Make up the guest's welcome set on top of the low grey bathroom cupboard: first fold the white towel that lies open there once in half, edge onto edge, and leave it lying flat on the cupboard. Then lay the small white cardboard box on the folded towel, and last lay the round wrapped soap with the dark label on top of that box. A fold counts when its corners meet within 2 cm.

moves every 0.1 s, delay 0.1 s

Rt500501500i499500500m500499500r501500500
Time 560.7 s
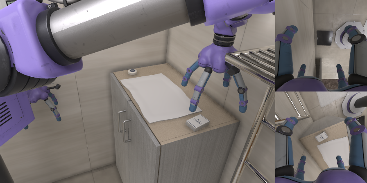C532 R563596402500600500431500572196t500390679i609500679m500609679r391500679 L373675475500600500593500462195t500610679i610500679m500390679r390500679

R488501507503496501500t500512500i488500500m500488500r512500500
R469502517508490502500
R456502523512486502500t500510500i489500500m500489500r511500500
R452500525514485503500t500506499i490500499m500490499r510500499
R452499525514485504500t500505500i489500500m500489500r511500500
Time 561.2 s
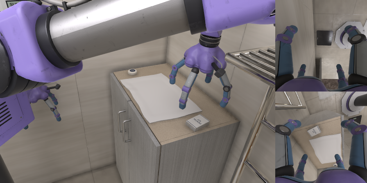C532 R550597410497599512421490561174t500403679i596500679m500596679r404500679 L373675475500600500593500462195t500610679i610500679m500390679r390500679

R452499524515485504500t500505500i489500500m500489500r511500500
R451499522515485504500t500507500i488500500m500488500r512500500
R451498522516485505500t500508500i489500500m500489500r511500500
R450498523517485506500t500509500i489500500m500489500r511500500
R451500522518485507500t500509500i488500500m500488500r512500500
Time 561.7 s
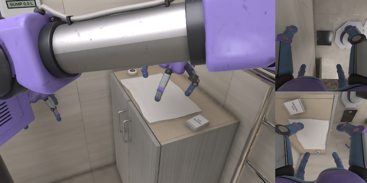C532 R524595423484592535409472532146t500413679i579500679m500579679r421500679 L373675475500600500593500462195t500610679i610500679m500390679r390500679

R453502523520485509500t500509500i488500500m500488500r512500500
R456502526522486511500t500509500i488500500m500488500r512500500
R466501524521490512500t500509500i488500500m500488500r512500500
R479501520518494511500t500509500i488500500m500488500r512500500
R488501517516496509500t500511500i488500500m500488500r512500500
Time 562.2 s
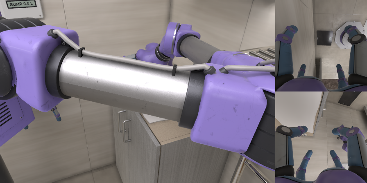C532 R501595435460571557412452498115t500427679i562500679m500562679r438500679 L373675475500600500593500462195t500610679i610500679m500390679r390500679

R491502516515497508500t500512500i488500500m500487500r512500500
R497503517516499509500t500512500i487500500m500487500r513500500
R505503520518501511500t500512500i494500500m500494500r506500500
R511504521518502511500t500512500i494500500m500494500r506500500
R513504522520504511500t500512500
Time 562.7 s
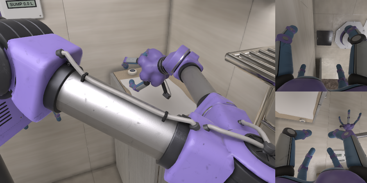C532 R500595445448544574421442479081t500445679i546500679m500546679r454500679 L373675475500600500593500462195t500610679i610500679m500390679r390500679

R515504523522506512500t500504499i491500498m500491498r509500498
R517503523523508512500t500503500i499500500m500499500r501500500
R518501523525511512500t500507498i491500497m500491497r509500497
R518498522525515511500t500515495i483500493m500483493r517500493
R519495521524519510500t500501500i500500499m500500499r501500500
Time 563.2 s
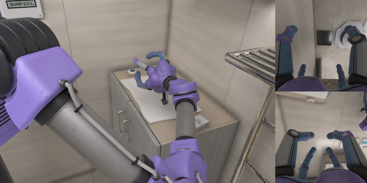C532 R508594457455499589430438464062t500457678i539500678m500538678r461500678 L373675475500600500593500462195t500610679i610500679m500390679r390500679

R520494521521523509500t500497502i508500503m500508503r492500503
R521494523517526509500
R521495525511528510500
R521498529505529511500
R518503533498529512500i501500500m500501500r499500500
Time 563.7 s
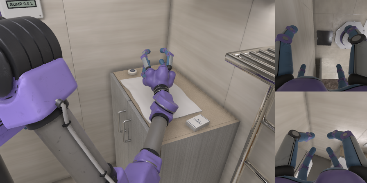C532 R522591472504466594427435479066t500457679i543500679m500542679r457500679 L373675475500600500593500462195t500610679i610500679m500390679r390500679

R514508538491526513500
R509511537488521513500
R504510530487515510500
R500510523487510508500
R498511523486508507500
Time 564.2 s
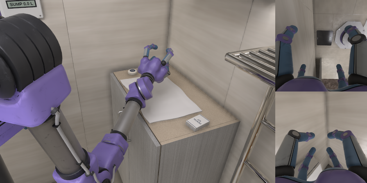C532 R528596487538484591438423512067t500457679i543500679m500543679r457500679 L373675475500600500593500462195t500610679i610500679m500390679r390500679

R495513529483507507500
R490517535478504508500
R481519538473499507500
R474518538471493506500
R470517534471487504500
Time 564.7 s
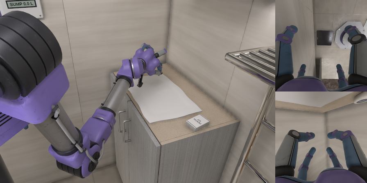C532 R522606504543523587448427545067t500457679i543500679m500543679r457500679 L373675475500600500593500462195t500610679i610500679m500390679r390500679

R468516530472483503500
R466515525474481502500
R466514520475479502500
R466513515477477501500
R468512510478476501500
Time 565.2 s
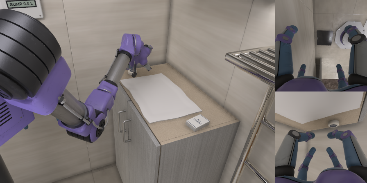C532 R501616519511566574431451554067t500457679i543500679m500543679r457500679 L373675475500600500593500462195t500610679i610500679m500390679r390500679

R471516504480477502500
R474521499481479502500
R479520495484483502500
R484513495488486502500
R492507496493491501500
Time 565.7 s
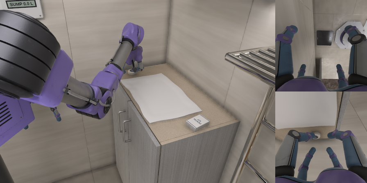C532 R487625518487585551416464539067t500457679i543500679m500543679r457500679 L373675475500600500593500462195t500610679i610500679m500390679r390500679

R498503498
hold
hold
hold
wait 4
R498512503
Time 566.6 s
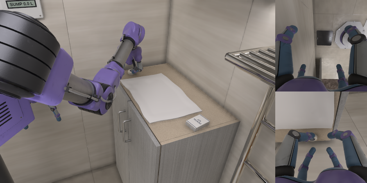C532 R486626517485586548414465538067t500457679i543500679m500543679r457500679 L373675475500600500593500462195t500610679i610500679m500390679r390500679

R497522506
R498524505
R500518502
R500514499
R500509500
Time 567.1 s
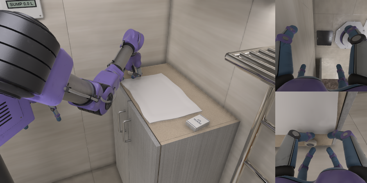C532 R485636519485587548414465538066t500457679i543500679m500543679r457500679 L373675475500600500593500462195t500610679i610500679m500390679r390500679

R500507499
R499506500t500498501
Rt500497501
Ri502498501
Rt500496502i502497501
R499506499t500502501i497498501m500495500r505500500
Rt500503501
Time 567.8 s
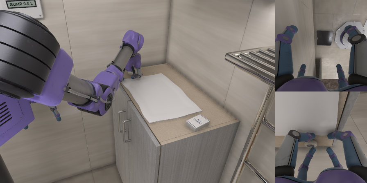C532 R485636519486587548414465538065t500459678i542501678m500543679r457500679 L373675475500600500593500462195t500610679i610500679m500390679r390500679

R500507498t500504501i496499501m500495500r505500500
R500506498t500503501i496499501m500494500r506500500
R500506498t500503501i496499501m500494500r505500500
R500506498t500503501i496498501m500494500r506500500
R500506498t500503501i496498501m500494500r506500500
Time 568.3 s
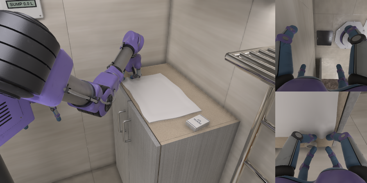C532 R486637518486587548414465538049t500467678i534502678m500535679r464500679 L373675475500600500593500462195t500610679i610500679m500390679r390500679

R500505498t500503501i496498501m500494500r506500500
R500505497t500503501i496498500m500494499r506500499
Rt500503501i496498500m500494499r506500499
R499505498t500503501i496498500m500494500r506500500
R499505498t500503501i497499501
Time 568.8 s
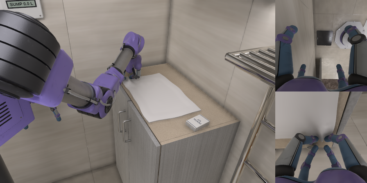C532 R486638517486586548414465538031t500476678i525501678m500526679r473500679 L373675475500600500593500462195t500610679i610500679m500390679r390500679

R500505497t500503501i497499501m500495500r505500500
Rt500503501i497499501m500494500r505500500
R500505498t500502501i496498501r505500500
R500504498t500502501i496498501m500495500r505500500
R500504498t500502502i496498501m500494500r506500500
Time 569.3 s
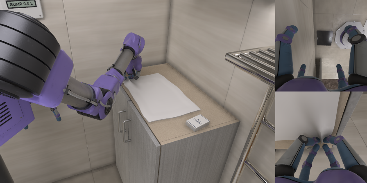C532 R486638516486586548414465538016t500483677i518502678m500519679r480500679 L373675475500600500593500462195t500610679i610500679m500390679r390500679

R500504498t500502502i496498501m500494500r506500500
R499505497t500503501i495498500m500494499r506500499
Rt500504500i494498499m500494499r506500499
R499506497t500505500i493497499m500494499r506500499
R500506497t500505500i498497499m500494500
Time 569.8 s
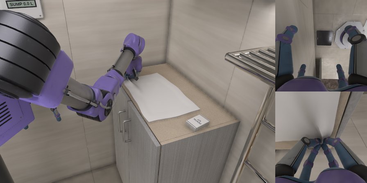C532 R487638516486586549414465538006t500487679i514503680m500513679r487500679 L373675475500600500593500462195t500610679i610500679m500390679r390500679

R500507497t500506499m500493500r506500499
Rt500501499m500491500r508500500
R499507497m500495497r509499501
Rr511499499
Rt500512494i483495491m500478487r520500487
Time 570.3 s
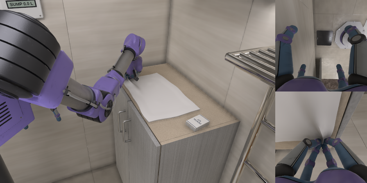C532 R487638515486586549414464537003t500489679i515505680m500512684r489500683 L373675475500600500593500462195t500610679i610500679m500390679r390500679

Rt500522487i470495480m499463476r534500473
Rt500529479i460495468m499453464r544500459
Ri460494469r543499462
Rt500528480m499453463r542499464
Ri461494470
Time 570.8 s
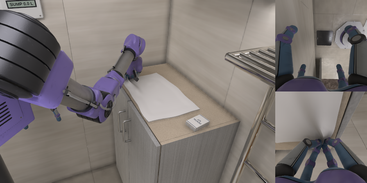C532 R487639515486586549414465538000t500492678i513506678m501511682r491501681 L373675475500600500593500462195t500610679i610500679m500390679r390500679

R499504498499499500500
R500500493499497500500
R502495486499494500500
R505487477500491500500
R507479471501488500500
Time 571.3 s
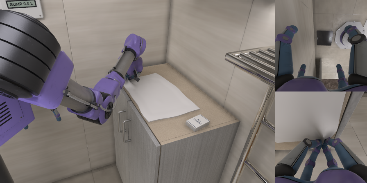C532 R487637511483587547412465533000t500492678i513506679m501511682r491501681 L373675475500600500593500462195t500610679i610500679m500390679r390500679

R507475466502485500500
R508472463503483499500
R509471461503483498500
R509471460503483497500
R508471460504483496500
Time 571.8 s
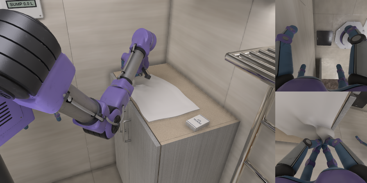C532 R491625494474585546406467509000t500492678i513506678m500511682r491501681 L373675475500600500593500462195t500610679i610500679m500390679r390500679

R508472460504483496500
R509479458503483495500
R511488456501483493500
R511504456498483493500
R511516458496484494500
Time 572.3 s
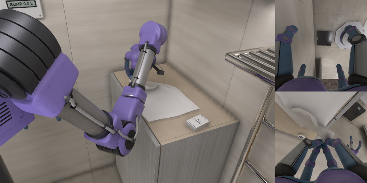C532 R495614472470585544405477480000t500492678i513506678m500510682r491501681 L373675475500600500593500462195t500610679i610500679m500390679r390500679

R512524460495485494500
R512526462495485494500
R510525465495486494500
R509523469495488495500
R507519474495490496500
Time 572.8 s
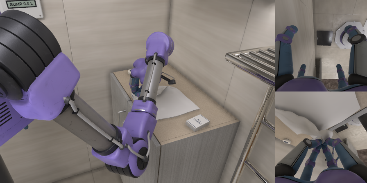C532 R501626449471592528412487454000t500492678i512506678m500510682r491501681 L373675475500600500593500462195t500610679i610500679m500390679r390500679

R506515480496492497500
R505512484497493498500
R504509487497495498500
R502505493498497499500
hold
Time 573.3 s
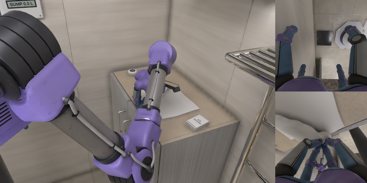C532 R504633440473594520418488445000t500492678i512506678m500510682r491501681 L373675475500600500593500462195t500610679i610500679m500390679r390500679

hold
R500500500
Ri462495470m500455464r541499466
Rt500517487i472496479m500466475r528499478
R500499500t500490499i501496494m500497491r499499494
R500498500t500473501i523496500m500527497r472499498
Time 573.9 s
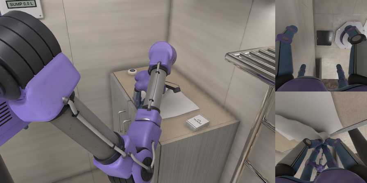C532 R504633439473594519418487444000t500490677i513506677m500510681r490500680 L373675475500600500593500462195t500610679i610500679m500390679r390500679

R500497500t500467502i526496501m500532500r467500499
R500497500t500473501i530496503m500527500
R500497500t500487500i517497502m500518501
R500497500t500496500i508498501m500508500
R500496500
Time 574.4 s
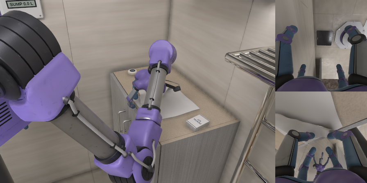C532 R504631439473594519418488444066t500456679i543500679m500542679r458500679 L373675475500600500593500462195t500610679i610500679m500390679r390500679

R500494500t500501500
R500492500
R500490500
R501488501
R503487516503502498500
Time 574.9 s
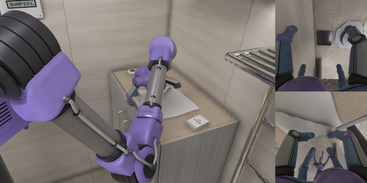C532 R504627439473594519418488444067t500457679i544500679m500543679r457500679 L373675475500600500593500462195t500610679i610500679m500390679r390500679

R506489535506505496500
R507491547507507494500
R508490549508507492500
R508490549508506490500
R508490549508505488500
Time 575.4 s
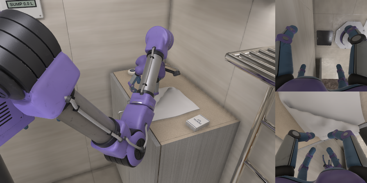C532 R508622459484594531413501451067t500457679i544500679m500543679r457500679 L373675475500600500593500462195t500610679i610500679m500390679r390500679

R508491549508505487500
R508493548508505486500
R506504540505505486500
R504516530502504486500
R501522517500503488500
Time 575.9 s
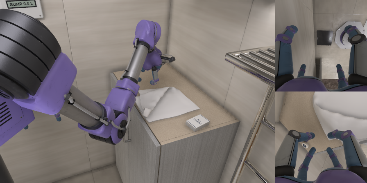C532 R513621483506592540412524459067t500457679i544500679m500543679r457500679 L373675475500600500593500462195t500610679i610500679m500390679r390500679

R500521506500502491500
R499515500500502494500
R500507499500501497500
hold
hold
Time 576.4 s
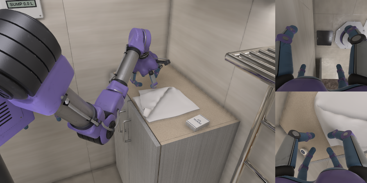C532 R514628486518591539414533461067t500457679i544500679m500543679r457500679 L373675475500600500593500462195t500610679i610500679m500390679r390500679

hold
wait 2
R500507500500499500500
R501515499
R501519499500499500500
R500517500
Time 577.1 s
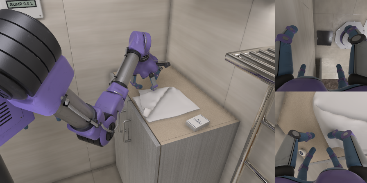C532 R514633485517591539415533460067t500457679i544500679m500543679r457500679 L373675475500600500593500462195t500610679i610500679m500390679r390500679

R500514500
R500510499i499500500
R500505500
R500504500
hold
Ri501501501m502503501
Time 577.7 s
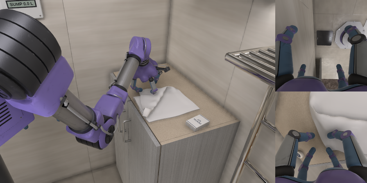C532 R514636485517591539415533460065t500457679i543499678m499541678r457500679 L373675475500600500593500462195t500610679i610500679m500390679r390500679

hold
R501504500t500505500i496501501m502497501r505500500
R501504499i495501500m501497501
R502504498t500505500i495501500m501497501r505500500
R502504497t500505500i495501500m501496501r505500500
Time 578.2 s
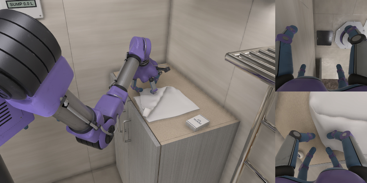C532 R514637485517591539415533460057t500461679i539499679m499538678r461500679 L373675475500600500593500462195t500610679i610500679m500390679r390500679

R502504497t500505500i496501500m502497501r505500500
R502504497t500505500i496501501m502496501r505500500
R502504497t500505500i496501501m502496501r505500500
R502504497t500505500i496501501m502496501r505500500
R502504497t500505500i495501500m502496500r505500500
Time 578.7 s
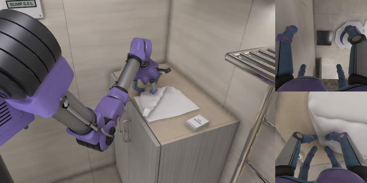C532 R515637484517591539415533460042t500469679i532499679m498530679r467500679 L373675475500600500593500462195t500610679i610500679m500390679r390500679

Rt500505500i495501500m502495500r506500500
R502503498t500505500i495501500m501496500r506500500
R502503497t500505500i496501501m501496501r506500500
R502503497t500505500i496501501m501496501r506500500
R501503497t500505500i496500501m501496501r506500500
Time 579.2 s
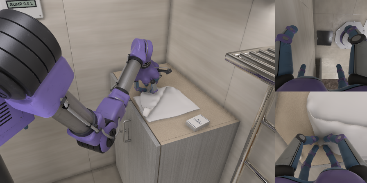C532 R516638482517591539415533460027t500476679i523499678m499523678r475500679 L373675475500600500593500462195t500610679i610500679m500390679r390500679

R501503498t500505500i496501500m501496500r506500499
R502503498t500505500i495501500m501495500r506500499
R502503498t500505500i495501500m501495500r506500500
R502503497t500505500m501496500r505500500
R502503497t500506500i496501500m502495500r505500500
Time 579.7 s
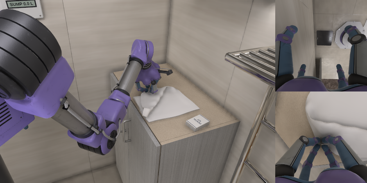C532 R516638481517591539415533460014t500483679i517499679m498517679r482500679 L373675475500600500593500462195t500610679i610500679m500390679r390500679

R502503497t500506499i495501500m502495500r507500499
R502503497t500507499i495501500m502494500r508500499
R503504496t500503498i494501499m502499499r504500498
R503504496i493502499
R503504497i493502499
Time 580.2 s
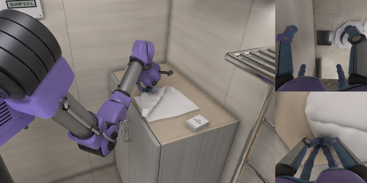C532 R517638480517590539415533460009t500486681i513498680m496514680r483501682 L373675475500600500593500462195t500610679i610500679m500390679r390500679

R502504497t500508496i492502496m504491496r512499494
R501504498t500518490i478502485m505476486r528499484
Rt500527482i466502472m506463474r541499471
Rt500530479i462503468m506461469r545499466
Rm506463471
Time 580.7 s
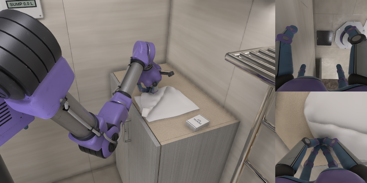C532 R518639479517590539415533460005t500488679i510498679m494512678r484502681 L373675475500600500593500462195t500610679i610500679m500390679r390500679

hold
hold
R504498497
R509493494500500500500
R516486490501499500500
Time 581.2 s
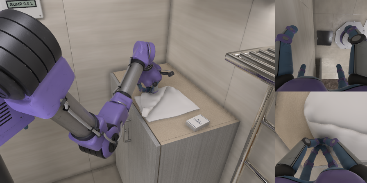C532 R518638479517590539415533460004t500488679i509498678m494511678r484502681 L373675475500600500593500462195t500610679i610500679m500390679r390500679

R520480488501499499500
R524476485501499499500
R527474483502499499500
R531476481
R533482480500500499500
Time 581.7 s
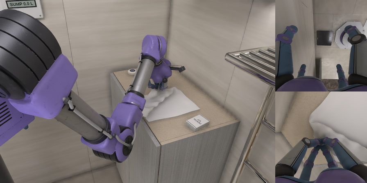C532 R529628472518589542416536460004t500488679i509498678m494511678r484502681 L373675475500600500593500462195t500610679i610500679m500390679r390500679

R535494479
R535507479499500500500
R532515481498501501500
R528517483498501501500
R522516486499501501500
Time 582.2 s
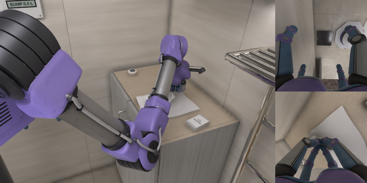C532 R547627461518590540416536460004t500488679i509498678m494511678r484502681 L373675475500600500593500462195t500610679i610500679m500390679r390500679

R518513489
R514509491500500501500
R511507493
R506504496
hold
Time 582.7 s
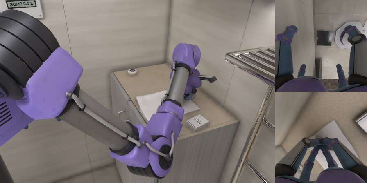C532 R556633455517590540415533460004t500488679i509498678m494511678r484502681 L373675475500600500593500462195t500610679i610500679m500390679r390500679

hold
R501500500
Rt500528480i464502470m505464472r543498467
R500499500t500515488i479502482m504478483r528498479
R500498500t500490497i509502496m504509497r496498495
R500498500t500471500i527502501m504529502r475498500
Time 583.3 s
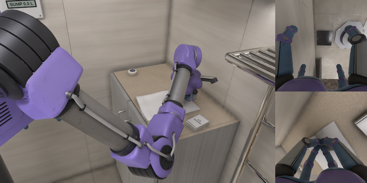C532 R556633455517590539415533460004t500487678i510497678m494511677r484501680 L373675475500600500593500462195t500610679i610500679m500390679r390500679

R500498500t500466503i534503502m504529502r473499499
R500497500t500475502i531502503m505531504r473500502
R500497500t500492500i515501501m503514501r488500500
R500497500i504500500m502505500r496500500
R500496500t500502500m500499500
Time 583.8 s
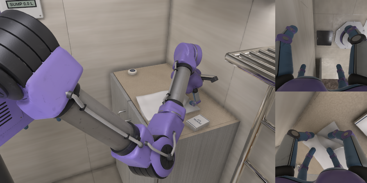C532 R556632455517590539415534460070t500455679i545500678m500545679r456500679 L373675475500600500593500462195t500610679i610500679m500390679r390500679

R500492500i499500500r501500500
R500489500
R500486500
R500485500
R499485501
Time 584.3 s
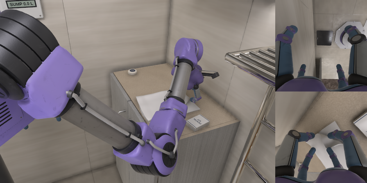C532 R556626455517590540415534460067t500457679i544500678m500543679r457500679 L373675475500600500593500462195t500610679i610500679m500390679r390500679

R500487500
hold
R500498500
hold
hold
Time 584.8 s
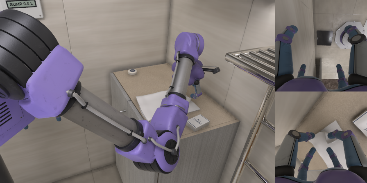C532 R556622455517590539415534460067t500457679i544500678m500543679r457500679 L373675475500600500593500462195t500610679i610500679m500390679r390500679

hold
hold
hold
R502498490498511505500t500489500i511500500m500511500r489500500
R504496480497522510500t500479500i520500500m500521500r479500500
R505496476497526511500r481500500
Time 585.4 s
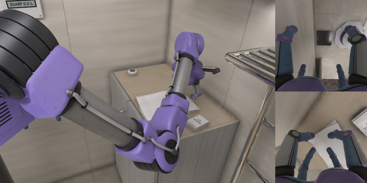C532 R557622452517592536409529469077t500451679i548500679m500547679r452500679 L373675475500600500593500462195t500610679i610500679m500390679r390500679

R505498476497526511500i512500500
R505499476497526511500
R505499475496526511500
R505499475496526511500
R505500475496527511500
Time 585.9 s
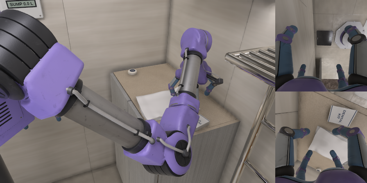C532 R559621440514596526401511510108t500436679i563500679m500564679r437500679 L373675475500600500593500462195t500610679i610500679m500390679r390500679

R506502475495527510500
R506503476495527510500
R505505476495526510500
R505508477495525509500
R504511481495524508500
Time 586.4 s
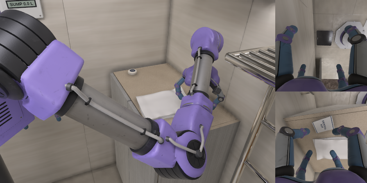C532 R561622427506599514417497556109t500436679i563500679m500564679r436500679 L373675475500600500593500462195t500610679i610500679m500390679r390500679

R503513485495522508500
R503512488496519507500
R503510490497515505500
R502506494498509503500
hold
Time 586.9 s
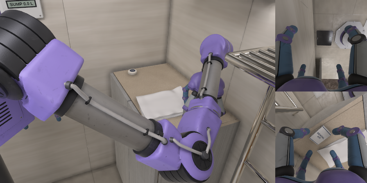C532 R563628419497600506445493583109t500436679i563500679m500564679r436500679 L373675475500600500593500462195t500610679i610500679m500390679r390500679

hold
hold
hold
hold
hold
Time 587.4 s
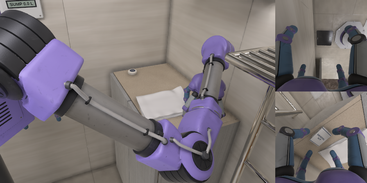C532 R563628418496600506447493585109t500436679i563500679m500564679r436500679 L373675475500600500593500462195t500610679i610500679m500390679r390500679

R500511501500499500500
R501522502
R501524501
R500519500
R500514500
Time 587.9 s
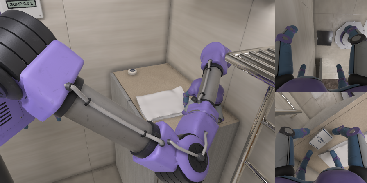C532 R563635419495600505446493584109t500436679i563500679m500564679r436500679 L373675475500600500593500462195t500610679i610500679m500390679r390500679

R500510500
R500505500
hold
hold
Rt500505500i495500500m500495500r505500500
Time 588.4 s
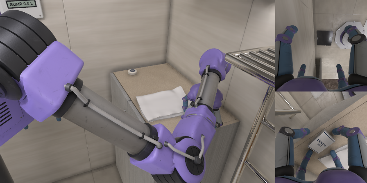C532 R563640419496600506446493584109t500436679i563500679m500564679r436500679 L373675475500600500593500462195t500610679i610500679m500390679r390500679

hold
Rt500505500r505500500
Rt500505500i495500500m500495500r505500500
Rt500505500i495500500m500495500r505500500
Rt500505500m500495500r505500500
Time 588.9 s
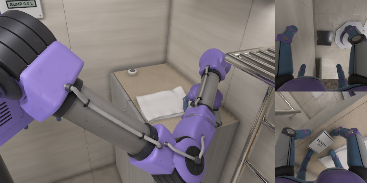C532 R563640419496600506446493584096t500443679i558500679m500558679r442500679 L373675475500600500593500462195t500610679i610500679m500390679r390500679

Rt500505500i495500500m500495500r505500500
Rt500506500i495500500m500495500r505500500
Rt500506500m500495500r505500500
Rt500506500i496500500m500495500r505500500
Rt500501500i500499500m500495500r501500500
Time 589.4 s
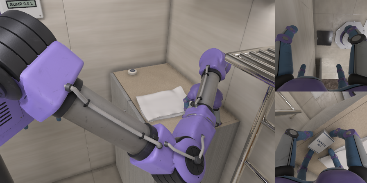C532 R563639419496600505446493584082t500449679i552500679m500551679r449500679 L373675475500600500593500462195t500610679i610500679m500390679r390500679

Rm500496500r499500500
Rm500496500r499500500
Rm500496500
Ri500501500m500496500
Rm500496500
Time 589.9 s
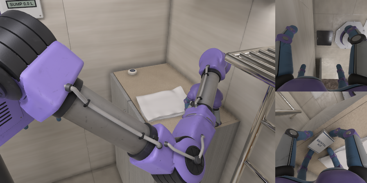C532 R563639419496600505446493584076t500449679i552499679m500545679r448500679 L373675475500600500593500462195t500610679i610500679m500390679r390500679

Rm500496500
Rm500496500
Rm500496500
Rm500496500
Rm500496500
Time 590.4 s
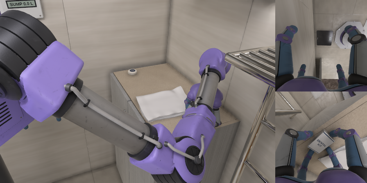C532 R563639419496600505446493584070t500449679i552500679m500538679r448500679 L373675475500600500593500462195t500610679i610500679m500390679r390500679

Rm500496500
Rm500496500
Rm500496500
Rm500495500
Rt500504499i496500499m500497499r505500499
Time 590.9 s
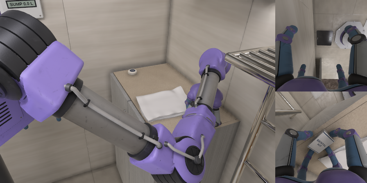C532 R563639419496600505446493584066t500449679i552500679m500534679r448500679 L373675475500600500593500462195t500610679i610500679m500390679r390500679

Rt500508498i491500498m500493497r510500498
Rt500511497i487500497m500491495r514500496
Rt500510497i488500497r512500497
Rr511501497
Rm500494498r511502497
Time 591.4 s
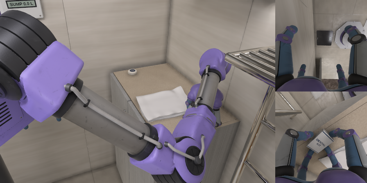C532 R563640418496600505446494584059t500451679i550499678m500530677r451499679 L373675475500600500593500462195t500610679i610500679m500390679r390500679

Ri489502497m500495498
hold
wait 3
Rr511503497
hold
hold
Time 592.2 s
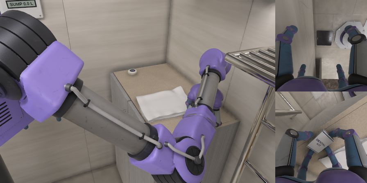C532 R563640418496600505447494584059t500451679i550499678m500530677r451499679 L373675475500600500593500462195t500610679i610500679m500390679r390500679

hold
hold
Rm500495498
hold
hold
hold
Ri488502497
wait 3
Rm500495498
hold
Ri488503497
hold
hold
R498497502m500495498
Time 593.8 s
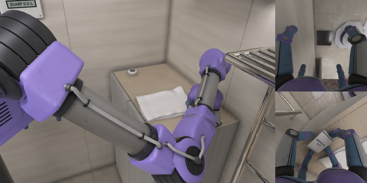C532 R564640418496600505447494584059t500451679i550500678m500530677r451499679 L373675475500600500593500462195t500610679i610500679m500390679r390500679

R498494502
R499489502
R500485501i489500497m500493497r511501497
R500479501500501499500
R497474504500502498500 L500500500
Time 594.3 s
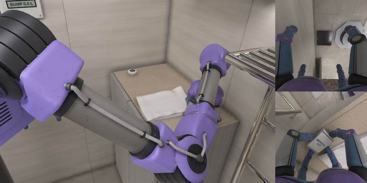C532 R563633419496600506447493584052t500458677i550499678m500530677r451499679 L373675475500600500593500462195t500610679i610500679m500390679r390500679

R487477515501504499500i489501497
R476484528503506501500
R469492536503507502500i489502497
R467497538503507501500
R467500539502507501500
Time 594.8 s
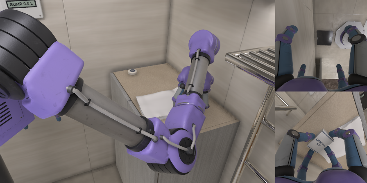C532 R553626431497599510455490589052t500458677i550499678m500530677r451499679 L373675475500600500593500462195t500610679i610500679m500390679r390500679

R467501538502507501500
R470505536500507501500
R474509530498507500500
R484514519496506500500
R493516508496505500500
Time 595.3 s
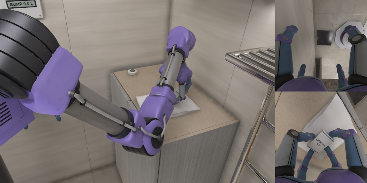C532 R537628450497599510467489594052t500458677i550499678m500530677r451499679 L373675475500600500593500462195t500610679i610500679m500390679r390500679

R499516501497503500500
R500514500
R500511500500500499500
R500509500
R500505500i489502497
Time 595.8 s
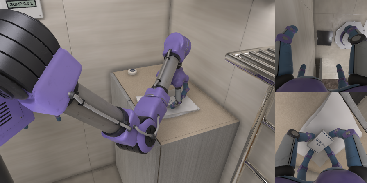C532 R537636450497600506470493595052t500458677i550499678m500530677r451499679 L373675475500600500593500462195t500610679i610500679m500390679r390500679

R500503499
Rm500494497
hold
hold
Ri494501499m500497499r506501499
Rt500499500i499500500m500500501r501500500
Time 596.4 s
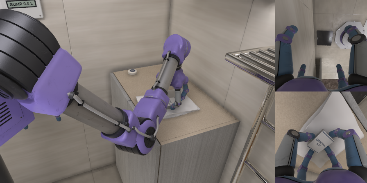C532 R537637450498600506470493595052t500458677i550500678m500530677r451499679 L373675475500600500593500462195t500610679i610500679m500390679r390500679

Rt500498500i502500500m500502500r498500500
Rt500495500i504500500m500504500r496500500
Rt500489501i511500500m500517500r490500500
Rt500482502i519500500m500532501r482501500
Rt500484502i512500500m500528501r488501500
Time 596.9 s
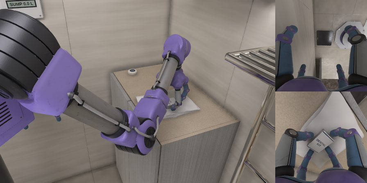C532 R537637450498600506470493595070t500450677i557500679m500539678r444499679 L373675475500600500593500462195t500610679i610500679m500390679r390500679

Ri503500500r495501500
Rt500494501m500507500
Rt500496500
Rt500496500
hold
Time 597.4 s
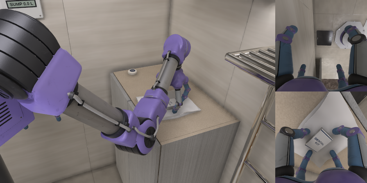C532 R537637450498600506470493595107t500437679i564500679m500563679r436500679 L373675475500600500593500462195t500610679i610500679m500390679r390500679

hold
hold
R500497500t500511500i488500500m500488500r512500500
R500492500
R500485500t500512500r511500500
R500479500t500507499i490500498m500490498r511500498
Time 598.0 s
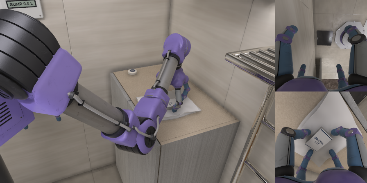C532 R537635450498600506470493595093t500443679i556500679m500555679r444500679 L373675475500600500593500462195t500610679i610500679m500390679r390500679

R500476501t500503500i498500500m500499500r502500500
R499475504500502501500t500507498i489500497m500490497r511500497
R491479519502511504500t500500501i502500501m500503501r498500501
R481484535505521507500
R476487544505526508500
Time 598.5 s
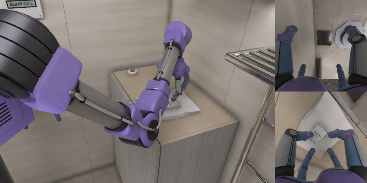C532 R534623455495599509481490598077t500451678i547500678m500547678r453500678 L373675475500600500593500462195t500610679i610500679m500390679r390500679

R475488546504527508500r497500500
R475491546504527509500t500499500
R475495546504527509500
R476498546503528509500
R475499547503528509500
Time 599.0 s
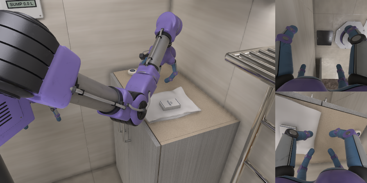C532 R522618478487597519528485595083t500449679i551500679m500551679r449500679 L373675475500600500593500462195t500610679i610500679m500390679r390500679

R474500547503528509500
R474500546503527508500
R475501546503527507500
R475502547504527507500
R475506546505528507500
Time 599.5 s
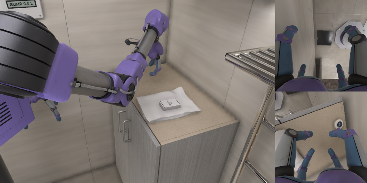C532 R508618503484594530572491569083t500449679i551500679m500551679r449500679 L373675475500600500593500462195t500610679i610500679m500390679r390500679

R475511545505528507500
R477517541505527506500
R480519537505525505500
R485517527505519503500
R490511519505513501500
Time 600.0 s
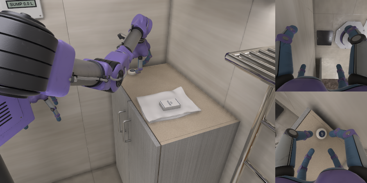C532 R496624526490590542597499526083t500449679i551500679m500551679r449500679 L373675475500600500593500462195t500610679i610500679m500390679r390500679

R495507510503507500500
hold
hold
R501500499501500500500
hold
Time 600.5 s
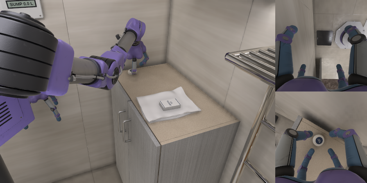C532 R493627531494588546599500514083t500449679i551500679m500551679r449500679 L373675475500600500593500462195t500610679i610500679m500390679r390500679

hold
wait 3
Rt500497500i491500500m500503500r507500502
hold
Rm500503500r515500496
Rr515500495
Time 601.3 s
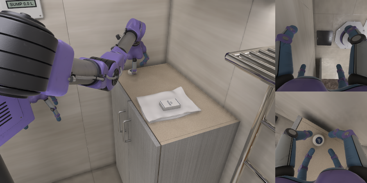C532 R493627531494588547599500514087t500446679i545500679m500553679r453500680 L373675475500600500593500462195t500610679i610500679m500390679r390500679

Rr515500495
Rr515500494
Rr514500493
Rr514500493
Rr513500492
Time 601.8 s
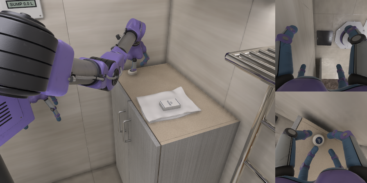C532 R493627531494588547599500514090t500446679i542500679m500555679r475500672 L373675475500600500593500462195t500610679i610500679m500390679r390500679

Rr513500492
Rr513500491
Rr512500491
Rr511500490
Rr511500490
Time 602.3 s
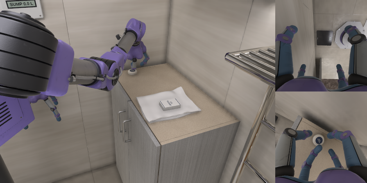C532 R493627531494588547599500514090t500446679i542500679m500555679r494500660 L373675475500600500593500462195t500610679i610500679m500390679r390500679

Rr510500489
Rr510500489
Rr509500489
Rr509500488
R500504501r508500488
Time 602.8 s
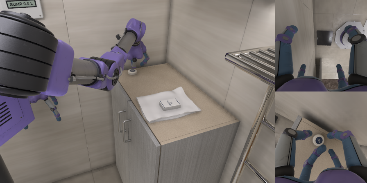C532 R493627531494588547599500514090t500446679i542500679m500555679r509500644 L373675475500600500593500462195t500610679i610500679m500390679r390500679

R501511503r507500488
R501516504r507500488
R501518504r506500487
R501518504r505500487
R501518502r505500488
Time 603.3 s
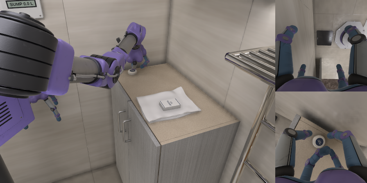C532 R494633533493588546599500514090t500446679i542500679m500555679r520500626 L373675475500600500593500462195t500610679i610500679m500390679r390500679

R500516500r504500492
R500513499r503500495
R500507500
R500504500
hold
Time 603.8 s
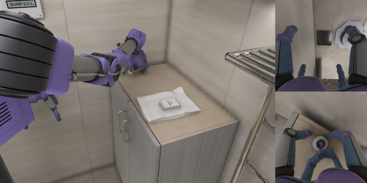C532 R494640533494588547599500514089t500446679i542500679m500554679r526500613 L373675475500600500593500462195t500610679i610500679m500390679r390500679

Rt500500499m499501501
Rm498502501
Rt500501498m498503501
Rt500502499m497504502
Rt500501500m497505502
Rt500499501m497506502
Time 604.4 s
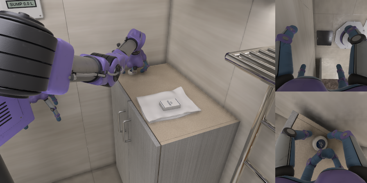C532 R494640533494588547599499513088t500447677i542500679m500554679r526500613 L373675475500600500593500462195t500610679i610500679m500390679r390500679

Rm497507502
Rt500499501m497508502
Rm498509502
Rm498509501
Rt500511503m499493502
Rt500508504m499492502
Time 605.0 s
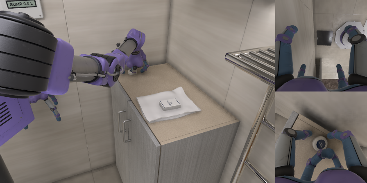C532 R494640534494588547599499514091t500446679i542500679m500556679r526500613 L373675475500600500593500462195t500610679i610500679m500390679r390500679

Rt500506504
Rt500500502m499497501
Rt500497501m499502502
Rt500496501m499505502
Rt500496501m499506503
hold
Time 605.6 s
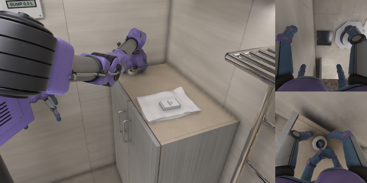C532 R494639534493588547599500514079t500450683i542500679m500549683r526500613 L373675475500600500593500462195t500610679i610500679m500390679r390500679

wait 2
R499505499
R499502499
R499496499
R499489499m499501501
R500480500502499502500m500497501
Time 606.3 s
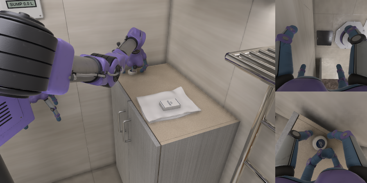C532 R494638533494588547599500514086t500448684i542500679m499553684r526500613 L373675475500600500593500462195t500610679i610500679m500390679r390500679

R501473499503498503500
R506467491503498504500m500498500
R509466482503497504500
R516477470502496503500
R521490462500496503500
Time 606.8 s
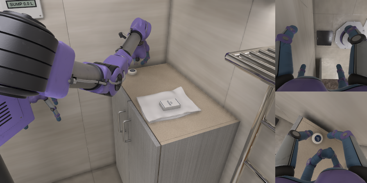C532 R496622528488585551598504517083t500448684i542500679m500550685r526500613 L373675475500600500593500462195t500610679i610500679m500390679r390500679

R523499457499497503500
R523500456499498503500
R522501456
R523501456500499502500
R523502456
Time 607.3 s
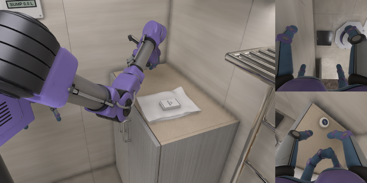C532 R508621505483584551598507521083t500448684i542500679m499550685r526500613 L373675475500600500593500462195t500610679i610500679m500390679r390500679

R523501455500499501500
R522501456500500500500
R523501456
R523501456499501499500
R523501456499501499500
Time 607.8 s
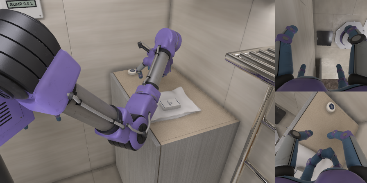C532 R520621482483584552598507521083t500448684i542500679m499550685r526500613 L373675475500600500593500462195t500610679i610500679m500390679r390500679

R522501456499501498500
R523500456498501498500
R522500456497501497500
R522501457497502496500
R520505461496502496500
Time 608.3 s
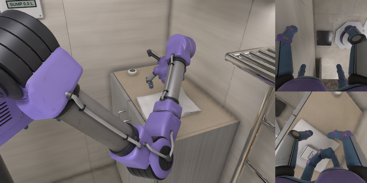C532 R532621457491586550599501517083t500448684i542500679m499550685r526500613 L373675475500600500593500462195t500610679i610500679m500390679r390500679

R517509467496502497500
R511514480497502499500
R505516490498502501500
R501511497
hold
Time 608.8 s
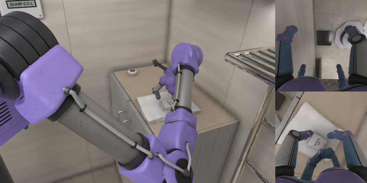C532 R537627447494588546599500514083t500448684i542500679m499550685r526500613 L373675475500600500593500462195t500610679i610500679m500390679r390500679

hold
hold
hold
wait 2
R490495519502499502500
R481489538504498503500
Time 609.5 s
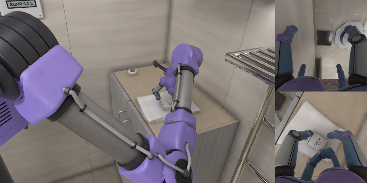C532 R536627449492588547599501514083t500448684i542500679m499550685r526500613 L373675475500600500593500462195t500610679i610500679m500390679r390500679

R476487548504497503500
R476488547504498502500
R475491547503498502500
R475495548501498502500
R475498548
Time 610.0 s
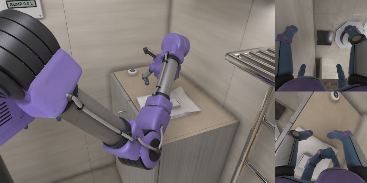C532 R524622472486585551598505519083t500448684i542500679m499550685r526500613 L373675475500600500593500462195t500610679i610500679m500390679r390500679

R475499548499500500500
R474499548498500500500
R475499548498500500500
R475500548498501499500
R475501548498502498500
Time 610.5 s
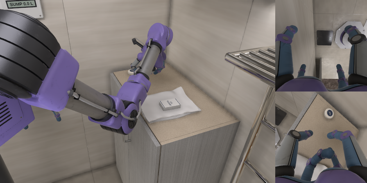C532 R510621500484586548598507520083t500448684i542500679m499550685r526500613 L373675475500600500593500462195t500610679i610500679m500390679r390500679

R475502548498502497500
R476505547499503496500
R477509544500503496500
R479511540500503496500
R485510531501503496500
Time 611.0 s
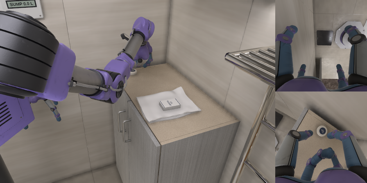C532 R497625524490589545599503516083t500448684i542500679m499550685r526500613 L373675475500600500593500462195t500610679i610500679m500390679r390500679

R490507521502503497500
R496504510
hold
R501501500
hold
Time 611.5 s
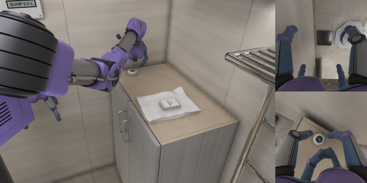C532 R494626530493588546599500514083t500448684i542500679m499550685r526500613 L373675475500600500593500462195t500610679i610500679m500390679r390500679

hold
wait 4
Rt500496496m501507498
hold
Rt500498496
Rt500500498m500505498
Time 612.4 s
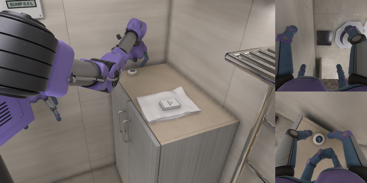C532 R494627530493588547599500514090t500445681i542500679m500554683r526500613 L373675475500600500593500462195t500610679i610500679m500390679r390500679

Rm500502498
Rm500500498
Rm500498498
Rm500497498
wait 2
R500507503
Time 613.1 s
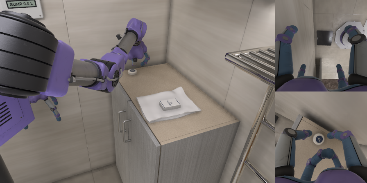C532 R494627530493588547599500514090t500445679i542500679m500555679r526500613 L373675475500600500593500462195t500610679i610500679m500390679r390500679

R500515506
R500518507
R500517506
R500517504
R500517502
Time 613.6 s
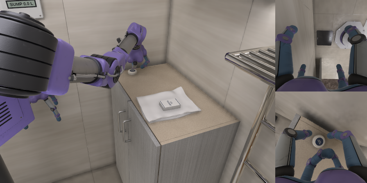C532 R494633533493588546599501514090t500445679i542500679m500554679r526500613 L373675475500600500593500462195t500610679i610500679m500390679r390500679

R500514500
R500510499
R500505500
hold
Rm500501500
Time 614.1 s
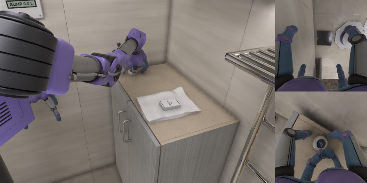C532 R494640533493588547599500514090t500445679i542500679m500554679r526500613 L373675475500600500593500462195t500610679i610500679m500390679r390500679

hold
Rm499502500
Rt500513502m499498500
Rm500493502
Rt500513501
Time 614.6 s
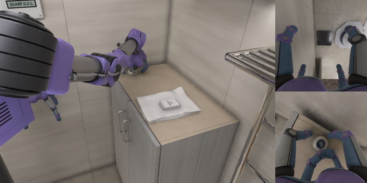C532 R494639533493588547599500514084t500451680i542500679m500554679r526500613 L373675475500600500593500462195t500610679i610500679m500390679r390500679

Rt500515499
Rt500517498
Rt500518496m499499500
Rt500507498
Rt500497499
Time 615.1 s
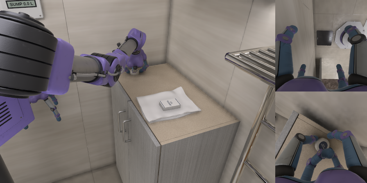C532 R494639533494588547599500514054t500475678i542500679m501549681r526500613 L373675475500600500593500462195t500610679i610500679m500390679r390500679

Rt500490501
Rt500491501
Rt500496501
Rt500501500
hold
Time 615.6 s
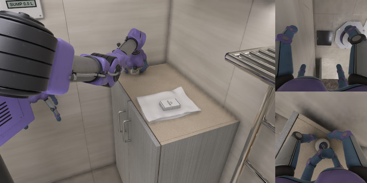C532 R494639533494588547599500514063t500466679i542500679m501549681r526500613 L373675475500600500593500462195t500610679i610500679m500390679r390500679

hold
R499499500
R499496500
R500490500
R500485500m500499500
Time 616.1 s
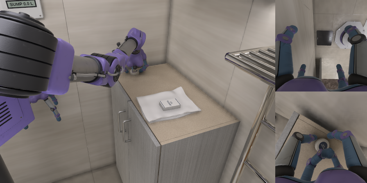C532 R494638533493588547599500514061t500468679i542500679m500548681r526500613 L373675475500600500593500462195t500610679i610500679m500390679r390500679

R500479500502499501500
R501474498503499503500
R507468490504498504500
R511468480503496504500
R517479468501496504500
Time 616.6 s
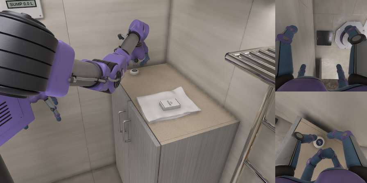C532 R496623529488585551598504517061t500468679i542500679m500548681r526500613 L373675475500600500593500462195t500610679i610500679m500390679r390500679

R521492461499497503500
R523499457499497503500
R523500456
R523501456500498502500
R523502456
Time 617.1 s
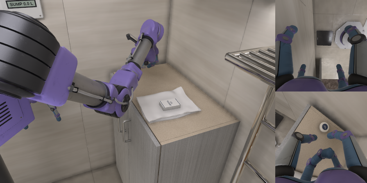C532 R506621509483584551598507520061t500468679i542500679m500548681r526500613 L373675475500600500593500462195t500610679i610500679m500390679r390500679

R523501456500499501500
R523501456501500501500
R523501456
R523501456500500500500
R523501456499501499500
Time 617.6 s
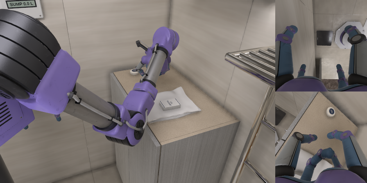C532 R517621486483583553598507521061t500468679i542500679m500548681r526500613 L373675475500600500593500462195t500610679i610500679m500390679r390500679

R523501456499501499500
R522501456499501499500
R522501456498501498500
R523500456497502496500
R523501457496502496500
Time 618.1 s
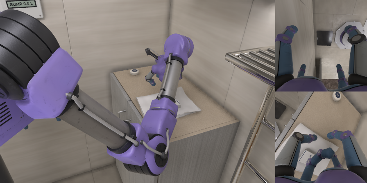C532 R529621463488585552598503518061t500468679i542500679m500548681r526500613 L373675475500600500593500462195t500610679i610500679m500390679r390500679

R520505461496502496500
R517510468496501497500
R511514480497502499500
R505515491498502501500
R501510497
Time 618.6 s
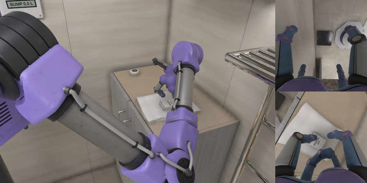C532 R537626447494588547599499514061t500468679i542500679m500548681r526500613 L373675475500600500593500462195t500610679i610500679m500390679r390500679

hold
hold
hold
hold
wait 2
R491495519502499502500
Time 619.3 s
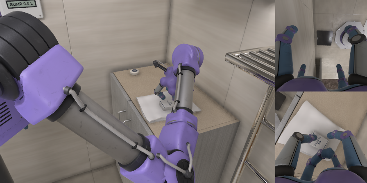C532 R538627446494588546599500514061t500468679i542500679m500548681r526500613 L373675475500600500593500462195t500610679i610500679m500390679r390500679

R482490538504498503500
R477487549504498503500
R477489548504498503500
R477492548502498502500
R477495548501498501500
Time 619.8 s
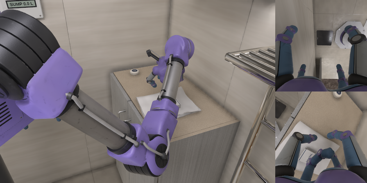C532 R528622467487585551598504518061t500468679i542500679m500548681r526500613 L373675475500600500593500462195t500610679i610500679m500390679r390500679

R476497549500499501500 L500500500
R477499548499499501500
R477499548498500500500
R477499548498500499500
R476500549498501499500
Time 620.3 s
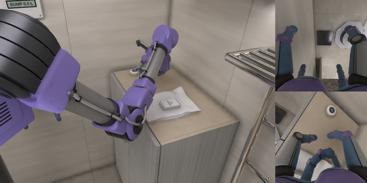C532 R514621495484586548598507520061t500468679i542500679m500548681r526500613 L373675475500600500593500462195t500610679i610500679m500390679r390500679

R477501549498501498500
R477502548498502497500
R477504547499503496500
R478508545500504496500
R481510541501504496500
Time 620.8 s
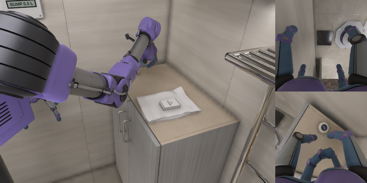C532 R502623520488589545598504517060t500468679i542500679m500548681r526500613 L373675475500600500593500462195t500610679i610500679m500390679r390500679

R486508531501503496500
R490506521502502497500
R496504511502502498500
hold
hold
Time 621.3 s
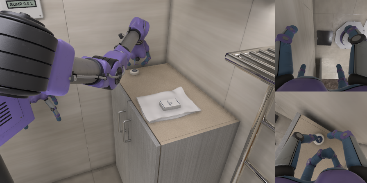C532 R497626530493588546599500514060t500468679i542500679m500548681r526500613 L373675475500600500593500462195t500610679i610500679m500390679r390500679

hold
hold
hold
hold
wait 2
Rt500486500m500497498
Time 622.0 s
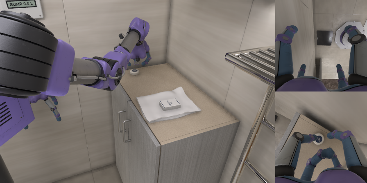C532 R497626530494588547599500514060t500468679i542500679m500548681r526500613 L373675475500600500593500462195t500610679i610500679m500390679r390500679

Rm500499498
Rt500487500
Rt500495500m500502500
hold
hold
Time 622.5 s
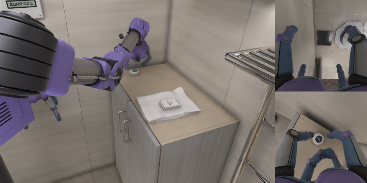C532 R497626530494588547599500514075t500453679i542500679m500547679r526500613 L373675475500600500593500462195t500610679i610500679m500390679r390500679

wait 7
R499507503
R499514505
R499518506
R500517506
R500517504
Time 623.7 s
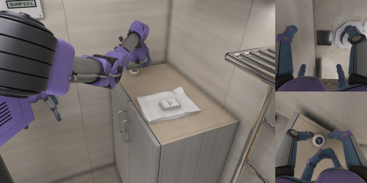C532 R497631532493588546599500514075t500453679i542500679m500547679r526500613 L373675475500600500593500462195t500610679i610500679m500390679r390500679

R500517502
R500514501
R500509500
R500505499
hold
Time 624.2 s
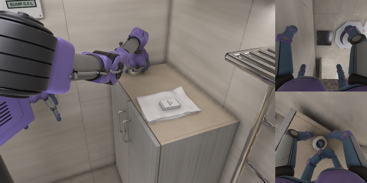C532 R497639533493588547599500514075t500453679i542500679m500547679r526500613 L373675475500600500593500462195t500610679i610500679m500390679r390500679

hold
hold
Rt500514500m500493501
hold
Rt500513500m500492501
Rm500490499
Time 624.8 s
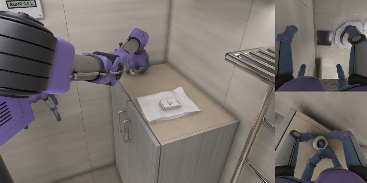C532 R497639533494588547599500514061t500463679i542500679m500543680r526500613 L373675475500600500593500462195t500610679i610500679m500390679r390500679

Rm500491499
Rm500489498
Rt500504498m500488497
Rt500506497m500486495
Rt500508496m500485494
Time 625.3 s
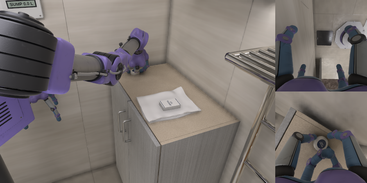C532 R497639533494588547599500514052t500465680i542500679m500536681r526500613 L373675475500600500593500462195t500610679i610500679m500390679r390500679

Rt500511495m501485494
Rt500514494m501485494
hold
hold
R500497501
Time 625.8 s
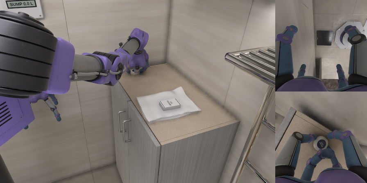C532 R497639533494588547599500514050t500466679i542500679m500536680r526500613 L373675475500600500593500462195t500610679i610500679m500390679r390500679

R500494501
R500489500
R500488499
R500492500
R500497500
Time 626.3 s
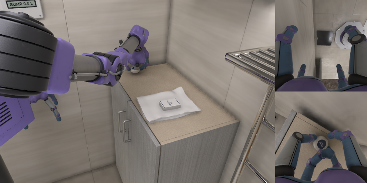C532 R497635533494588547599500514050t500467679i542500679m500536680r526500613 L373675475500600500593500462195t500610679i610500679m500390679r390500679

hold
hold
R500487500502499501500
R501473497504498503500
R507466487504497504500
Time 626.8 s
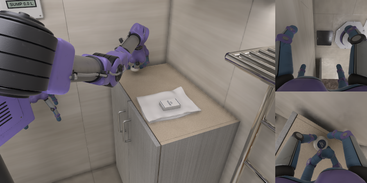C532 R497631533492587548599501515050t500467679i542500679m500536680r526500613 L373675475500600500593500462195t500610679i610500679m500390679r390500679

R513470475502496504500
R518481463501496504500
R521493455500497504500
R523501452499498503500
R523501452499498503500
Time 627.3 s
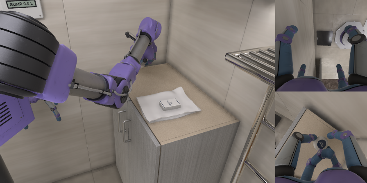C532 R506620513484585551598506520050t500467679i542500679m500536680r526500613 L373675475500600500593500462195t500610679i610500679m500390679r390500679

R523501452500498502500
R523501452
R523501452500499501500
R523501452500500501500
R523501452500501500500
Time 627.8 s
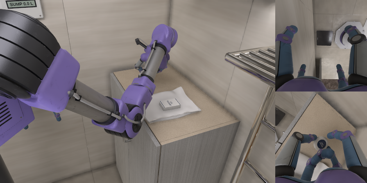C532 R518620488483584552598507521050t500467679i542500679m500536680r526500613 L373675475500600500593500462195t500610679i610500679m500390679r390500679

R522501452
R522501452499501499500
R523501451498501498500
R523500451497502497500
R522501453496502496500
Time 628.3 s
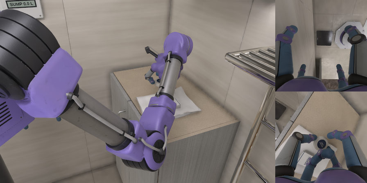C532 R528620465487585552598504519050t500467679i542500679m500536680r526500613 L373675475500600500593500462195t500610679i610500679m500390679r390500679

R521505456496502496500
R518509462496502496500
R512514475496502498500
R506516489498502501500
R502511497
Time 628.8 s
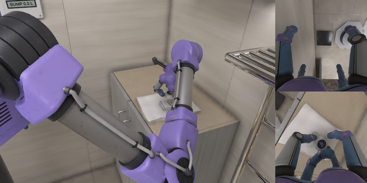C532 R537626447494588547599499514050t500467679i542500679m500536680r526500613 L373675475500600500593500462195t500610679i610500679m500390679r390500679

hold
hold
hold
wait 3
R499503499
R498507499
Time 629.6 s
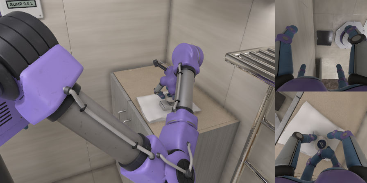C532 R537627446494588547599500514050t500467679i542500679m500536680r526500613 L373675475500600500593500462195t500610679i610500679m500390679r390500679

R498509499
R499508500
R500506500
R500504500
R500503500
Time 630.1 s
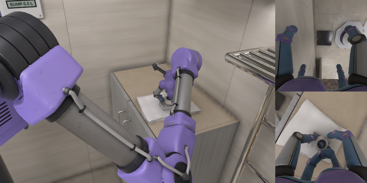C532 R537630446494588547599500514050t500467679i542500679m500536680r526500613 L373675475500600500593500462195t500610679i610500679m500390679r390500679

hold
hold
R500500500
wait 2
Rt500489498m500507499
Rt500491497
Rt500491497m500507499
Rt500485499m500508499
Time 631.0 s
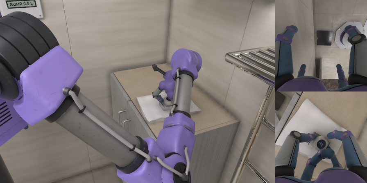C532 R537631446494588547599500514059t500460677i542500679m500539679r526500613 L373675475500600500593500462195t500610679i610500679m500390679r390500679

Rt500485502m500509500
Rt500489503m500510500
Rt500497502m500509500
hold
hold
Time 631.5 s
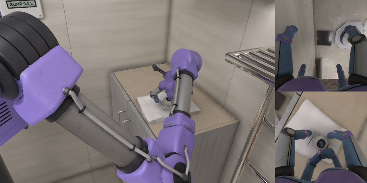C532 R537631446494588547599500514089t500445679i542500679m500553679r526500613 L373675475500600500593500462195t500610679i610500679m500390679r390500679

R500496500
R500492500
R500485500
R500479500
R500475500
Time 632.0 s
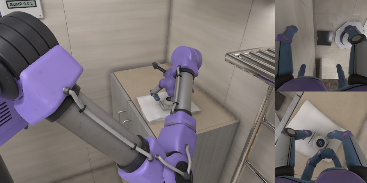C532 R537628446494588547599500514090t500445678i542500679m500555679r526500613 L373675475500600500593500462195t500610679i610500679m500390679r390500679

R499473500
R496468499500501499500
R491463497500502498500
R480469492
R469478488499500500500
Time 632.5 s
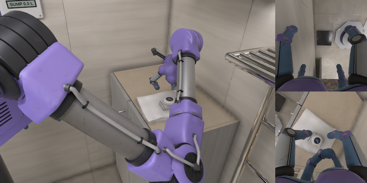C532 R535612445496588547599498512090t500445678i542500679m500555679r526500613 L373675475500600500593500462195t500610679i610500679m500390679r390500679

R462485485499499501500
R460489484
R464491485499499502500
R469492487
R476494491500499502500
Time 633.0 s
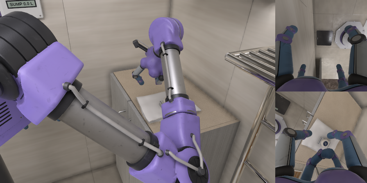C532 R517603438496588547599498512090t500445678i542500679m500555679r526500613 L373675475500600500593500462195t500610679i610500679m500390679r390500679

R483496493
R491499496
R497500499
hold
hold
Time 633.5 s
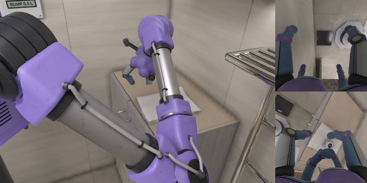C532 R509601435494588547599500513090t500445678i542500679m500555679r526500613 L373675475500600500593500462195t500610679i610500679m500390679r390500679

hold
hold
hold
hold
hold
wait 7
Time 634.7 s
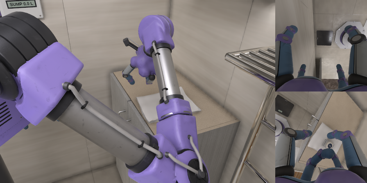C532 R509601435494588547599500513090t500445678i542500679m500555679r526500613 L373675475500600500593500462195t500610679i610500679m500390679r390500679

hold
hold
hold
hold
hold
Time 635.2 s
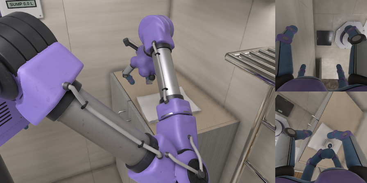C532 R509601435494588547599500513090t500445678i542500679m500555679r526500613 L373675475500600500593500462195t500610679i610500679m500390679r390500679

done
